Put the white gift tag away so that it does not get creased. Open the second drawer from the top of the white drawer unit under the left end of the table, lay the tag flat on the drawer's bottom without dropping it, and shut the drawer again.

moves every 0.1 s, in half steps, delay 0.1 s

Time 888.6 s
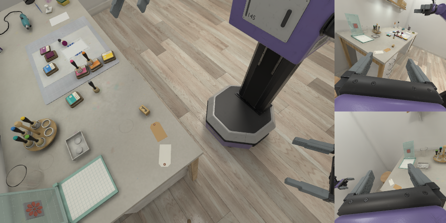C561 R459575378473521406408524531094e499584507 L560619278412519543543497590094e674604306

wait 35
R500508500e500508500 L500508500e500508500
R500524500e500524500 L500524500e500524500
R500544500e500542500 L500544500e500540500
R500560500e501554502 L500558500e500550500
R500562500e501556502 L500562500e500554500
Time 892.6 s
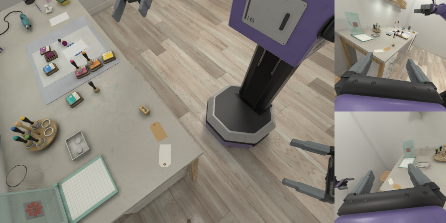C561 R459579378473521406408524531094e499587507 L560624278412519543543497590094e674606306

R500560500e501556502 L500560500e500554500
R500554500e500554500 L500556500e500554500
R500546500e499552498 L500546500e500554500
R500530500e499540498 L500530500e500544500
hold
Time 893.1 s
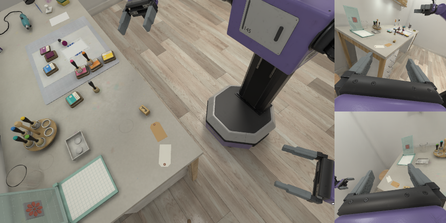C561 R459591377473521406408524531094e499598507 L560635277412519543543496590094e674618306

hold
hold
hold
hold
hold
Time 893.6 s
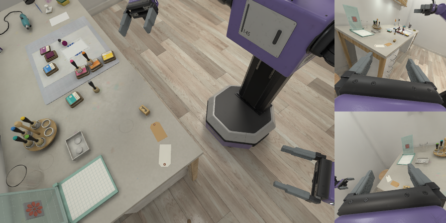C561 R459592377473521406408524531094e499601507 L560636278412519543543497590094e674621306

L489510515495502494500
L476522532492502486496
L460536557485506476500
L447548573480506470497
L439556587476508463500
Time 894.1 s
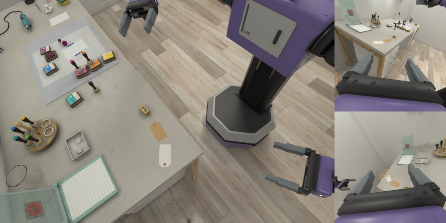C561 R459592377473521406408524531094e499601507 L555640283415529543545498589087e673620305

L436560592476508461497
L434560593475510459500
R500502497 L434560593475510459496
R503514483506498501500 L435562595473508460500
R506526468510496500496 L436560592472508461497
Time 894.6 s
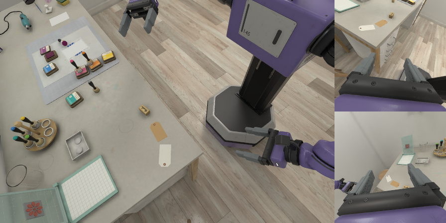C561 R459592377473521406408524532094e499601506 L542653302430559541551499586080e664613296

R508534457514494502500 L445554577476506471500
R509536451516492501500 L457546559479506478500
R509536451516492501500 L466540545484504485500
R510534453514494502500 L468536544485504486500e424464474
R508534454514494502497 L467536549487504489495e406426480
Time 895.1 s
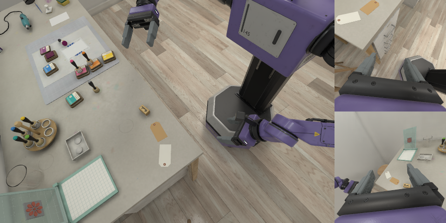C561 R461599368478530407407521529090e495594500 L532663317445577533555503584077e645608285

R508534457514494502507 L471536541487504492500e394378494
R508532460513494501500 L476536528485502493500e386342514
R509530461513494501500 L480536517484502495500e374330541
R509530461513494501500 L482536513485500496500e359336569
R508530460513494501497 L482536516483502497494e348350594
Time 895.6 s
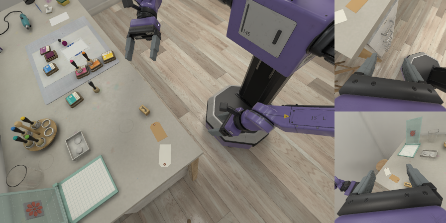C561 R462606359481539410405517527087e491586492 L526671325450582527558508581072e623585285

R506532458514494502507 L479538518484502499500
R507534455514494502500 L477542522483504500500e318392661
R508534454514494502500 L475544523482504503500e325428673
R510536453514494502500 L473544525482504506500e347466664
R509532458513494501500 L474540522484502505500e390496620
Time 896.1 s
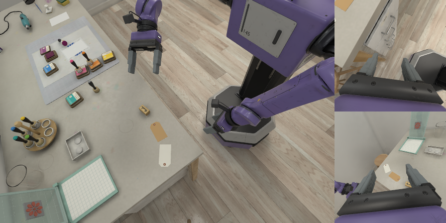C561 R464613350485548414404514524084e487581481 L521680330451585519559517579066e589559311

R508522470508496501500 L482528513488502504500e443510551
L492516506e488514491
Le516514458
Le525514449
Le524514452
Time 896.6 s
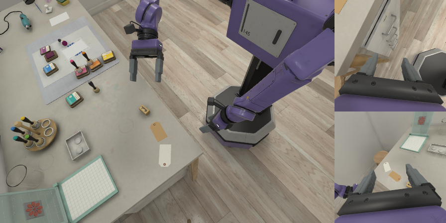C561 R465616345486552416403512523084e486579474 L518684332449585514559523577066e577559321

R499502498502500499497 L500502503500500500494e519514461
R504522472510496500507 L485530513490502507500e468526506
R513550436521490502506 L467568526478506514495e406548564
R517572405530486503500 L452598535467508522500
R516584394535486504497 L445610540463510527495e366602611
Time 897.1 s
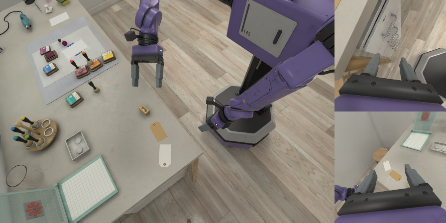C561 R466621339489558419403510520078e485578469 L515691334445583509559531574055e574564318

R518588393534486505500 L445612543461512531500e388628587
R522588395532486504497 L448610543462512533494e414644556
R523588399530486503500 L449610542461510531500e436654532
R519590404528486504500 L449610542461510531495e456664518
R517592411527488503500 L449610542461510531500
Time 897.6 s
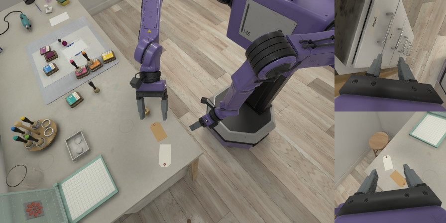C561 R469639317495575434401504512072e484581438 L504714342429570493555561557039e552589335

R516592414525488504495 L450610544461510531495e493680508
R516590417524490502500 L452606545464510532500e514684502
R514586421522490503500 L455600540464508529500e534682495
R512574432520492503500 L464584532471508524500e541654505
R511556450514494502500 L475562526477506519500e542620506
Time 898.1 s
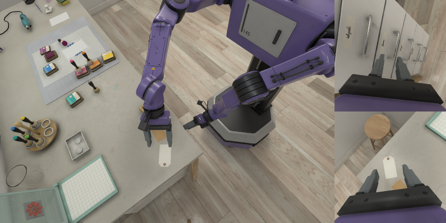C561 R472658300499586449400501504067e493595411 L493736351415550482542584534034e551626337

R506532471 L486536515487504512500e531574505
R502516486502498503503 L493518508492502506503
hold
R499502498501500502496 L498502501500502500496
hold
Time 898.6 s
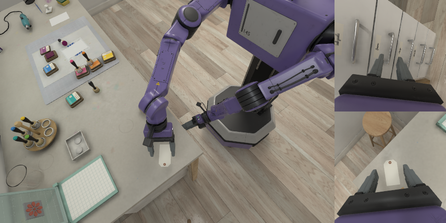C561 R473664295500588453400500501070e502604399 L491743354412543479537589526037e556642338

R500498500
hold
hold
hold
hold
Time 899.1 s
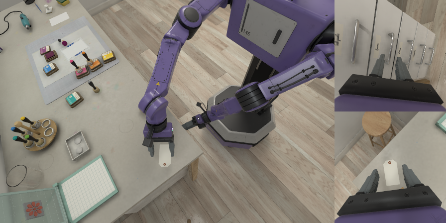C561 R473664295499588453400500502066e503605398 L491743354412543480538589526032e556641338

hold
hold
hold
hold
hold
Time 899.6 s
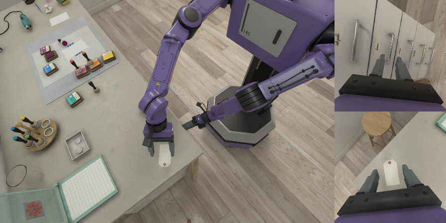C561 R473664295499588453400500502066e503605398 L491743354412543480538589526032e556641338

hold
hold
hold
hold
hold
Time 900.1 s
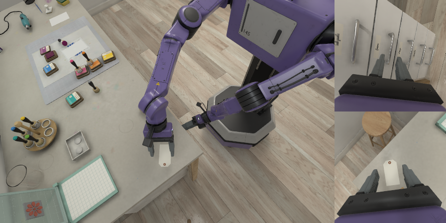C561 R473664295499588453400500502066e503605398 L491743354412543480538589526032e556641338

hold
L501500502e512512479
Le525522457
Le539534442
Le549542439
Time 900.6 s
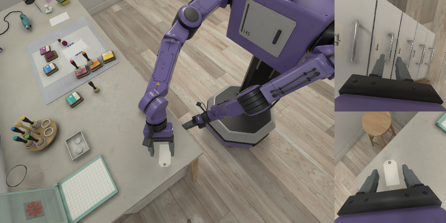C561 R473664295499588453400500502066e503605398 L491743354412543480538589526032e558643335

Le554546445
Le557548453
Le560548461
L493502498e554546475
L480510493e534536500
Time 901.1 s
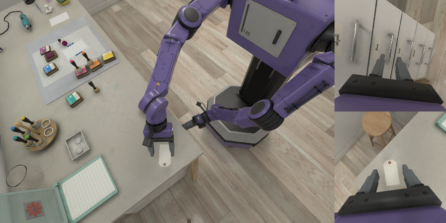C561 R473664295499588453400500502066e503605398 L491743354412543480538589526032e569652324

L463520490e512528523
L446528487
L440530489
L446528490
L454524492
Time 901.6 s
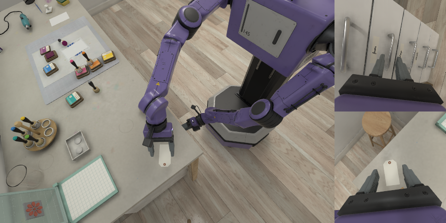C561 R473664295499588453400500502066e503605398 L481747352412543480537589526032e572658329

L461520491
L465518493
L470514492
L478510497
hold
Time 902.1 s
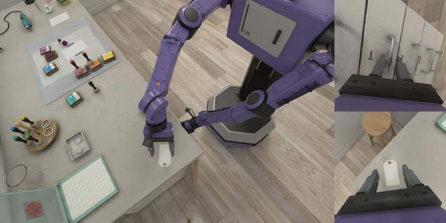C561 R473664295499588453400500502066e503605398 L474752350412543480537589526032e571662341

L494502499
hold
hold
hold
L500498500500500500468
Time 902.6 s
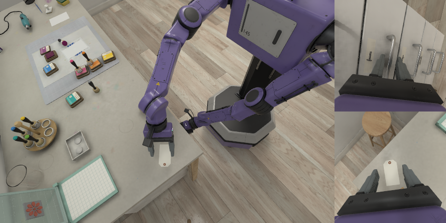C561 R473664295499588453400500502066e503605398 L473752350412543480538589526032e571663345

hold
hold
hold
L506502505
L519502513
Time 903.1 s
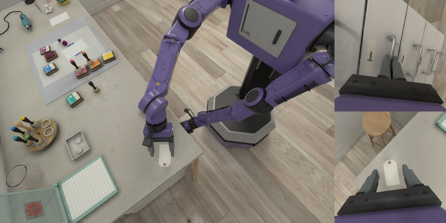C561 R473664295499588453400500502066e503605398 L472752350412543480537589526010e571663345

L539502529
L561502542
L577502555
L589502564
L595502569e520508473
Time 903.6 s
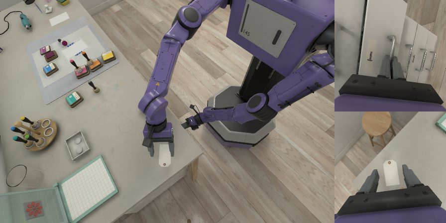C561 R473664295499588453400500502066e503605398 L483752357412542480537589526010e572662338

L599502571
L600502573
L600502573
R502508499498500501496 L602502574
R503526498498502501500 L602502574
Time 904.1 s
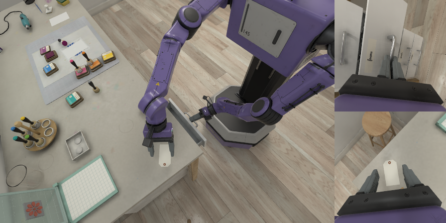C561 R473664295499588453400500502066e503605398 L503752371412542480537589526010e576664334

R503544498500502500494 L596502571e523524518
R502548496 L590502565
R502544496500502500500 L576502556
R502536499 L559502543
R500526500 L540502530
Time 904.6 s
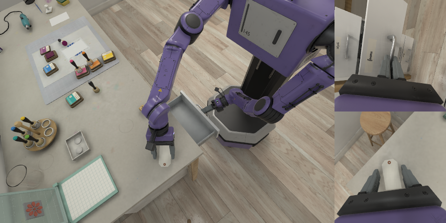C561 R473672294499588453400500503060e504609397 L522752384412542480537589526010e580668337

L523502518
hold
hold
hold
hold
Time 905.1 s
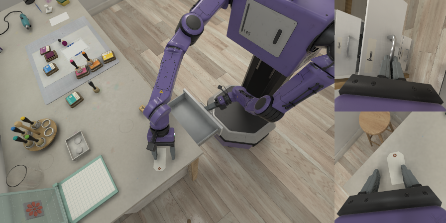C561 R473674294498588453400500503060e505611397 L526752387412542480537589526010e581669339

hold
R499490498
R496474498497500500500
R485468489489498498500
R475472483480498500500
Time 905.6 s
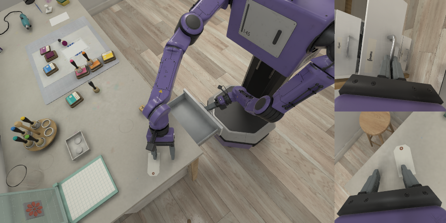C561 R473672294498588452400500503060e504610397 L526752387412542480537589526010e581669339

R471488481477498499500
R475502483480498500500
R483514490486498501500
R491520494
R496524498
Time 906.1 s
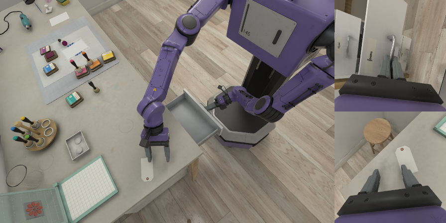C561 R468671291499581441400500501060e502612399 L526752387412542480537589526010e581669339

R499522498
R500516500
hold
hold
hold
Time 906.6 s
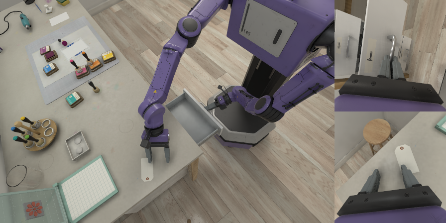C561 R468673290499580440400500501060e503615398 L526752387412542480537589526010e581669339

hold
hold
hold
hold
hold
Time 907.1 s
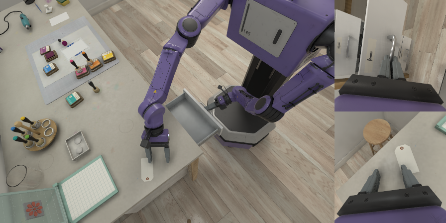C561 R468673290499580440400500501060e503615398 L526752387412542480537589526010e581669339

hold
hold
hold
hold
hold
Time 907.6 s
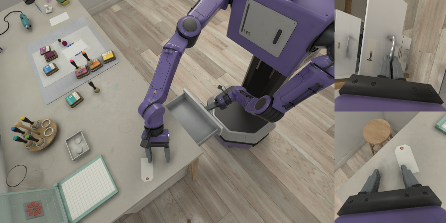C561 R468673290499580440400500501060e503615398 L526752387412542480537589526010e581669339

hold
hold
hold
hold
hold
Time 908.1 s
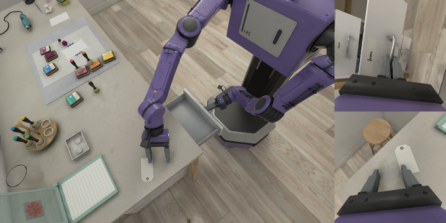C561 R468673290499580440400500501060e503615398 L526752387412542480537589526010e581669339

hold
hold
hold
R513506508
R526506518
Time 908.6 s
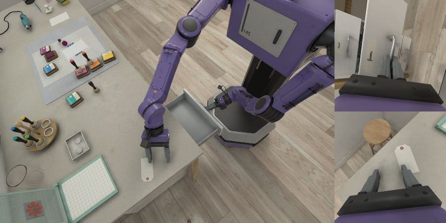C561 R468673290499580440400500501060e503615398 L526752387412542480537589526010e581669339

R544506530
R558506539
R565506544
R569506546
R567508548e482442530
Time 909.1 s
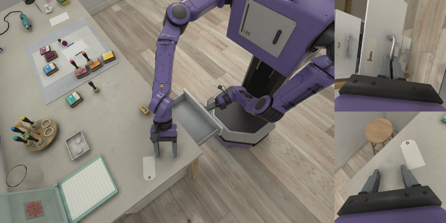C561 R477673296498579439400499503059e494606407 L526752387412543480537589526010e581669339

R565506544e491444524
R556506539
R545506531
R528506521
R517506513
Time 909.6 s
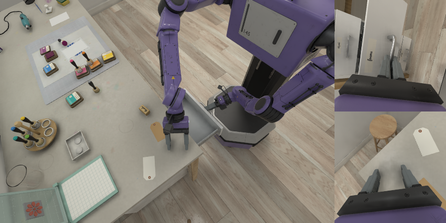C561 R487673303498579439400500502059e491595413 L526752387412543480537589526010e581669339

hold
hold
hold
hold
hold
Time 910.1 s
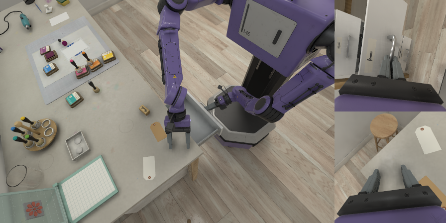C561 R488673304499580440400500502059e491594413 L526752387412543480537589526010e581669339

hold
R500490500
R492472496503500500491
R471460484498506501500
R444458471494514502483
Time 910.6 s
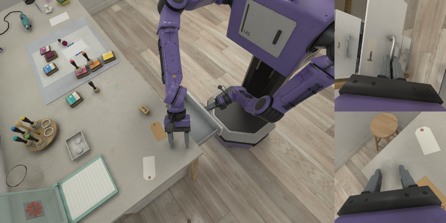C561 R488671303499580440400500502050e491594413 L526752387412543480537589526010e581669339

R422474461491524502500
R405486451488532501483
R397494447487538502500
R394498446487538502492
R404502454488534504500
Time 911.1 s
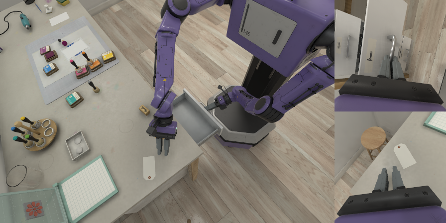C561 R471667295486576437402500521006e493598409 L526752387412543480537589526010e581669339

R419504460490528503500
R443510473492520503500
R463518483494514502500
R480524490
R489528495498504501504
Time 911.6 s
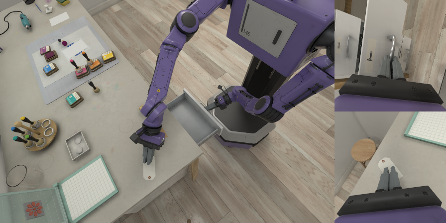C561 R457669288475572436407500537006e500609400 L526752387412543480537589526010e581669339

R495526496498502501504
R496524498500500500497
R499518498500500500500
hold
R500506500
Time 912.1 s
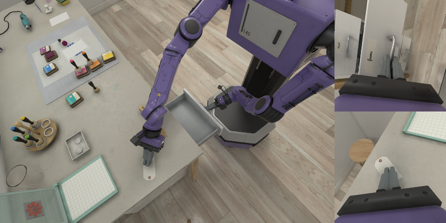C561 R456673288474572435407500537004e504615398 L526752387412543480537589526010e581669339

hold
hold
hold
hold
hold
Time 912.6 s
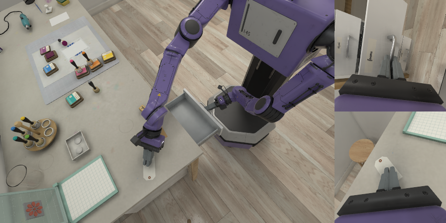C561 R456673288474572435407500538004e504615398 L526752387412543480537589526010e581669339

hold
hold
hold
hold
hold
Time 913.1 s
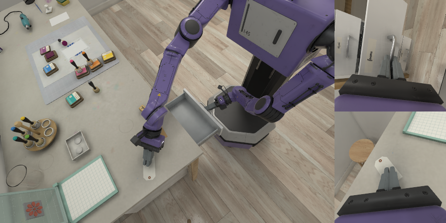C561 R456673288474572435407500538004e504615398 L526752387412543480537589526010e581669339

hold
R504506502
R509506506
R514506509
R521506512
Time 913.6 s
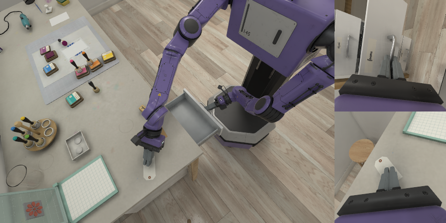C561 R456673288474572435407500538004e503614398 L526752387412543480537589526010e581669339

R523508515
R526508515
R528508521
R534508522e489452513
R539508526
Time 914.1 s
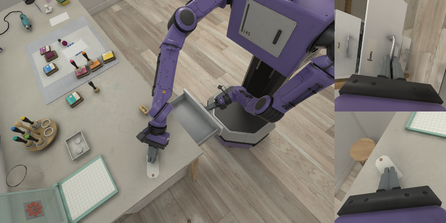C561 R461673291473571435407500538004e498607402 L526752387412543480537589526010e581669339

R540508528
R541508529
R541508529
R544508530
R541508529
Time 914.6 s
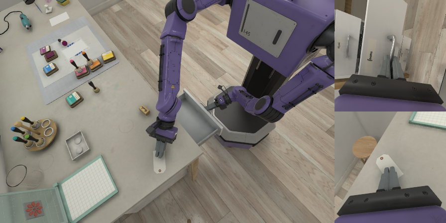C561 R469673296473571435407500538004e498596404 L526752387412542480537589526010e581669339

R535508524
R527506520
R517502513
R510496507502500499506
R504488502504496499500
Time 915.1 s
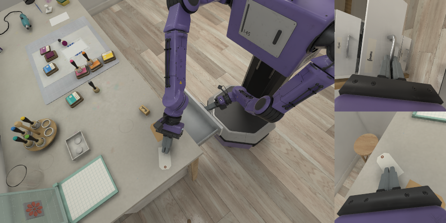C561 R474673300474572435407500538004e501588404 L526752387412542480537589526010e581669339

R502480496507492500514
R501478492512482499500
R503484488515474497514
R505490486518468497500
R505492486520464497515
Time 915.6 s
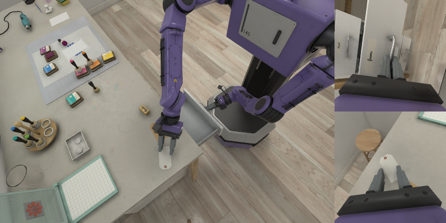C561 R475670298481576438404499528035e497590407 L526752387412543480537589526010e581669339

R505492486520462497500
R507492485522460496511
R507492485520462497500
R505492486518466497505
R505494489515472497500
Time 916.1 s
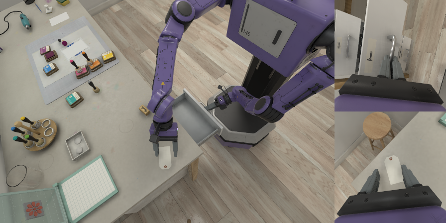C561 R476668295498585448400498502066e497602404 L526752387412543480537589526010e581669339

R502494493510480497500
hold
R502498499
R500500500501498502500
R500500500
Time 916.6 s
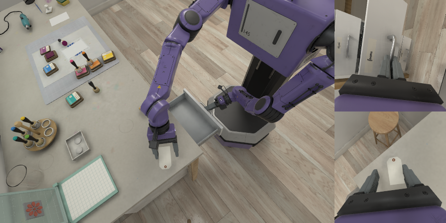C561 R477667294505588453400501491066e503607398 L526752387412543480537589526010e581669339

hold
hold
hold
hold
R492504496494502499503
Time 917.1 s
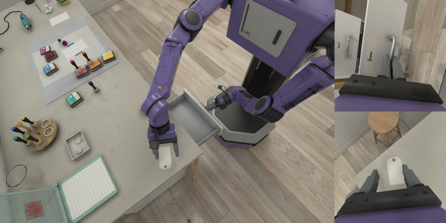C561 R477667294504588453400500490066e504607397 L526752387412543480537589526010e581669339

R487510492489502498496
R482518489486502498500
R482522489484502499500
R486524491
R492524496
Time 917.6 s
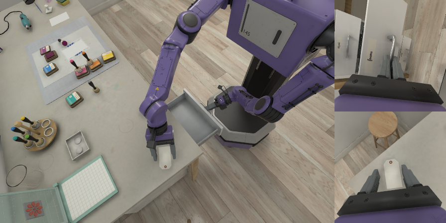C561 R474670292504585447400500492062e503610398 L526752387412543480537589526010e581669339

R497524500497500500500
R499520498
hold
R500508500
hold
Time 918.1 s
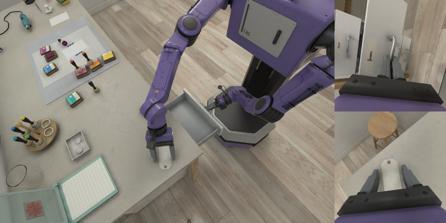C561 R473673292505583445400500492062e503613398 L526752387412543480537589526010e581669339

hold
hold
hold
hold
hold
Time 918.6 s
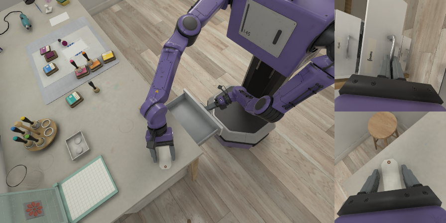C561 R473673292505583445400500492062e503613398 L526752387412543480537589526010e581669339

hold
hold
R500504500500500500497
hold
hold
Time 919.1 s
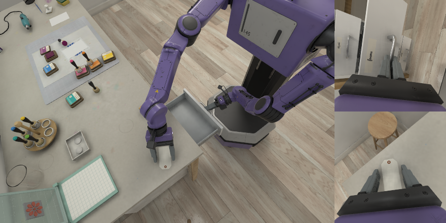C561 R473673292505583445400500492060e503613398 L526752387412543480537589526010e581669339

R500504500500500500497
hold
R499504498502500499497
hold
R502504499501500502497
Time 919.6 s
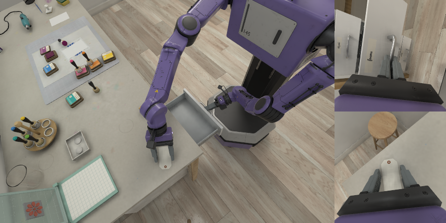C561 R473673292505583445400500492055e502613399 L526752387412543480537589526010e581669339

R502504499500500500500
R502504499500500500497
hold
R500504500500500500497
hold
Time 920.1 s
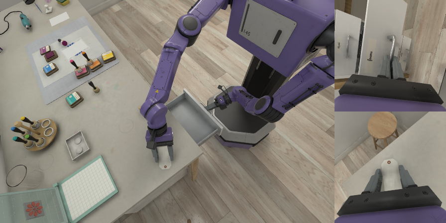C561 R473673292505583445400500492048e503613398 L526752387412543480537589526010e581669339

R500504500
R500502500
R504486502
R509468508
R512448523
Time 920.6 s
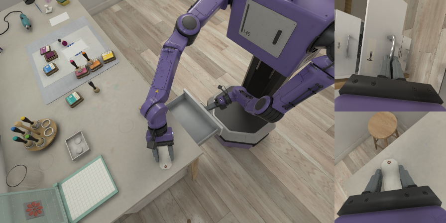C561 R474673292505583445400500492048e502612399 L526752387412543480537589526010e581669339

R515442544500498500500
R510456575500496500500e434418583
R507476604502494499500e431424605
R505492625502494499500
R505498635502492499500
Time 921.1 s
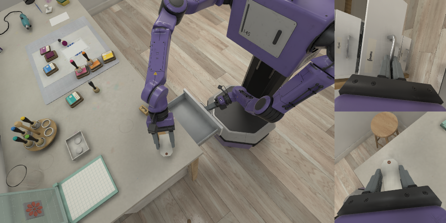C561 R476664305505583445400499490048e491598412 L526752387412543480537589526010e581669339

R505500635502492499500
R505500635500492497500
R505500635502492499500
R503500636502492499500
R503500636502490499500
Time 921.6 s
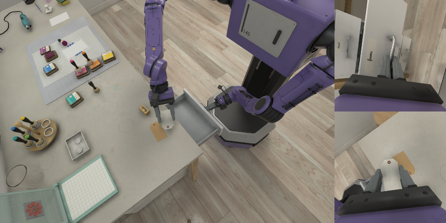C561 R477664333508583445401499485048e481589439 L526752387412543480537589527010e581669339

R503502636502490499500
R505502635502492499500
R504506634502492499500
R504518631502492499500e520516625
R503532629502492499500e526524620
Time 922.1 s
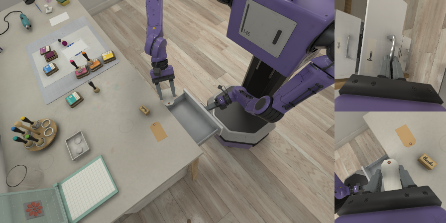C561 R478664361511583445402499480048e480588466 L526752387412543480537589527010e581669339

R504548621502492499500e528536606
R504556611502492499500
R503556592
R502546570502496499500
R500530544
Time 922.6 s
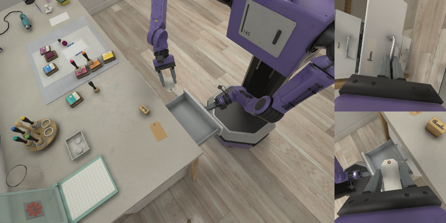C561 R478673384513583446403499475048e486595488 L526752387412543480537589527010e581669339

R501516522
hold
hold
hold
hold
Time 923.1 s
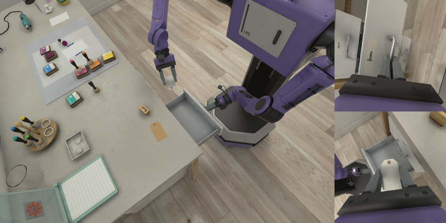C561 R479676388514583446403500474048e488598493 L526752387412543480537589527010e581669339

R506522491
R513546478
R524578465
R531598455
R538612450
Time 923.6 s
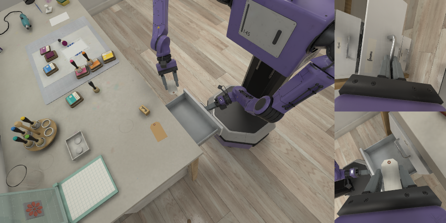C561 R481684384514583447403500474048e485598488 L526752387412543480537589526010e581669339

R538616447500500500500
R540618446
R540618446
R540618446
R539620449
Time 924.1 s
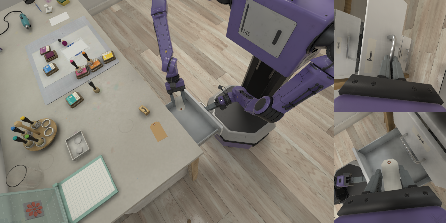C561 R489709373514584447403500474048e477604465 L526752387412543480537589526010e581669339

R536624454
R529626461
R518630474
R511626482
R506612488
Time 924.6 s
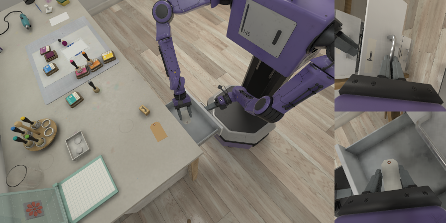C561 R495735364515584447403501474048e478623448 L526752387412543480537589526010e581669339

R502590493
R500566497
R499546498
R497534500
R497524500
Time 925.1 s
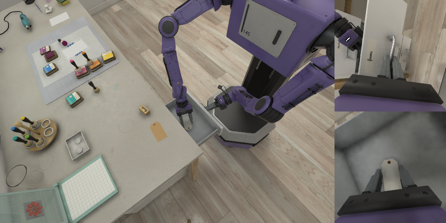C561 R496751363515583447403501474048e483635439 L526752387412543480537589526010e581669339

R497516500
hold
hold
hold
R501506502
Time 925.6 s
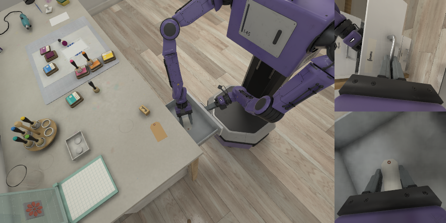C561 R496753363514583446403500474048e484636436 L526752387412543480537589526010e581669339

R501506502500500500490
R501504502500500500490
R501502502500500500517
hold
L497502500
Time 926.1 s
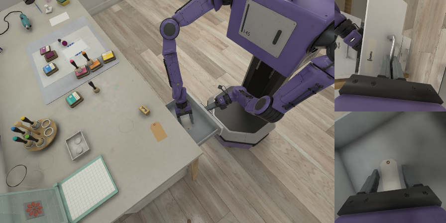C561 R495753363514583446403500474064e484636437 L526752387412543480537589526010e581669339

hold
R500494500
R500474503
R496444505
R495408506
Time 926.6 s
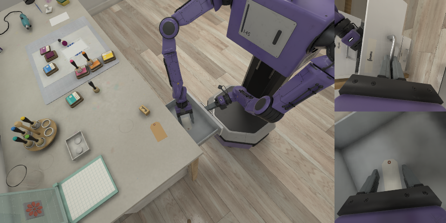C561 R496751363514583446403500474065e483636438 L526752387412543480537589526010e581669339

R492382513
R486368525
R482368543502500499505e476392565
R476378565e484384573
R469390582502500499505
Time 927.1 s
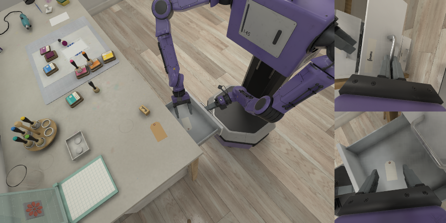C561 R493726368514583446403499475070e477621453 L526752387412543480537589526010e581669339

R464404593
R466416592
R474434579
R483452557
R489474533
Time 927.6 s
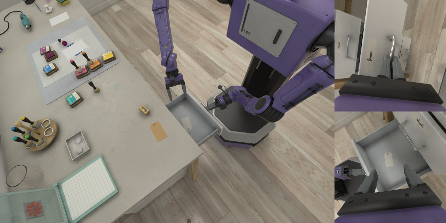C561 R486708386513584447403499475073e479603473 L526752387412542480537589526010e581669339

R495488514499498498505
hold
R500500500500500500497
R500500500
hold
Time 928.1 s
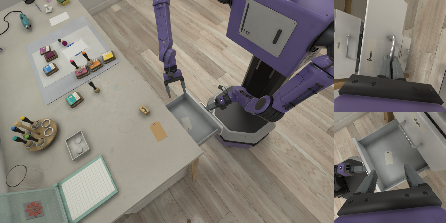C561 R485705389514583446403500474075e481603480 L526752387412542480537589526010e581669339

hold
hold
L486502491
L470502480
L447502465
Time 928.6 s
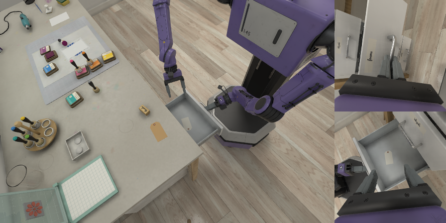C561 R485705389514583447403500474075e481603480 L525752387412543480537589526010e581669339

L430502452
L419502443
L409502437
L405502435e484486485
L404502434
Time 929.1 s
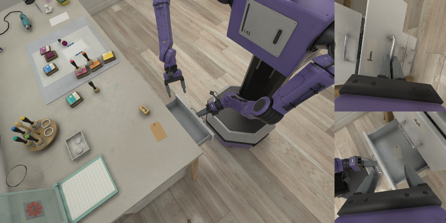C561 R485705389514583447403500474075e481603480 L510752376412543480537589527010e578666335

L404502434
L404502434
L404502434
L408502436
L415502441
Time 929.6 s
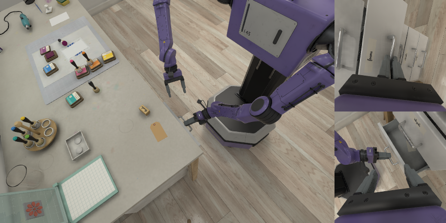C561 R485705389514583447403500475075e481603480 L490752362412543480537589527010e574663334

L425502448
L440502459
L456502470
L466502478
L473502483
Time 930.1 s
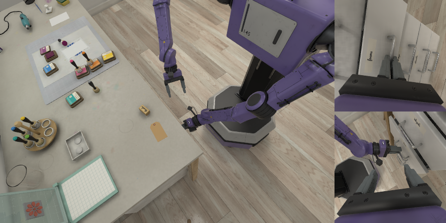C561 R485705389514583447403500474075e481603480 L477752353412543480537589527010e572662340

L475502483
L478502487
L483502490
L491502494499500498524
hold
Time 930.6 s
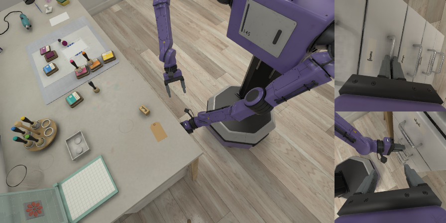C561 R485705389514583447403500474075e481603480 L472752350412543480537589527010e571663345

L497502500
hold
L503498500
L515494504
L529486506500500500504
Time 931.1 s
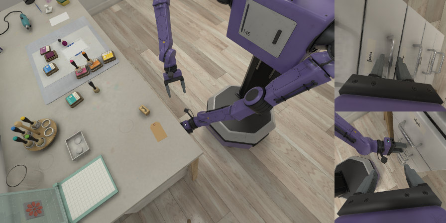C561 R485705389514583447403500474075e481603480 L472752350412543480538589526034e571663346

L552476514e507480408
L572464517498500501515e511474400
L586458519
L587456518501500502507
L576462516
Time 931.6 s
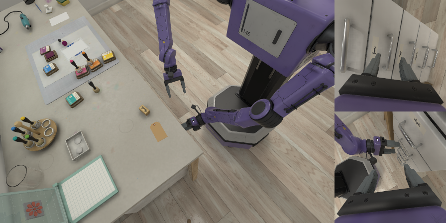C561 R485705389514583447403500474075e481603480 L485746353412543480538589526060e572658329

L557470513
L535482507
hold
L506498501
hold
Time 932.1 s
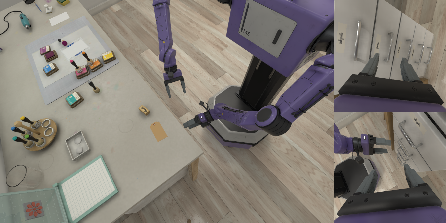C561 R485705389514583447403500474075e481603480 L494741355412543480537589526060e574655320

hold
hold
hold
hold
hold
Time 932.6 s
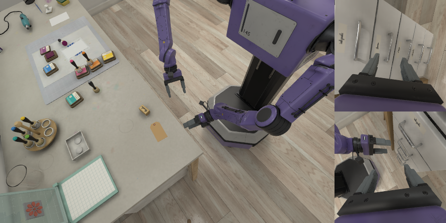C561 R485705389514583447403500474075e481603480 L494741355412543480537589526060e574655320

hold
hold
hold
hold
hold
hold
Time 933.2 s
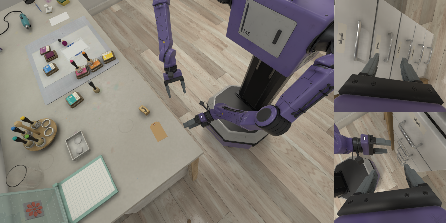C561 R485705389514583447403500474075e481603480 L494741355412543480537589526060e574655320

hold
hold
hold
hold
hold
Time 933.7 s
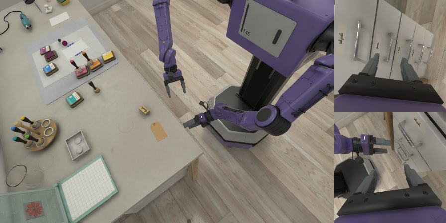C561 R485705389514583447403500474075e481603480 L494741355412543480537589526060e574655320

hold
hold
hold
hold
hold
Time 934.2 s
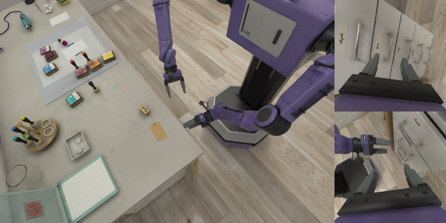C561 R485705389514583447403500474075e481603480 L494741355412543480537589526060e574655320

done
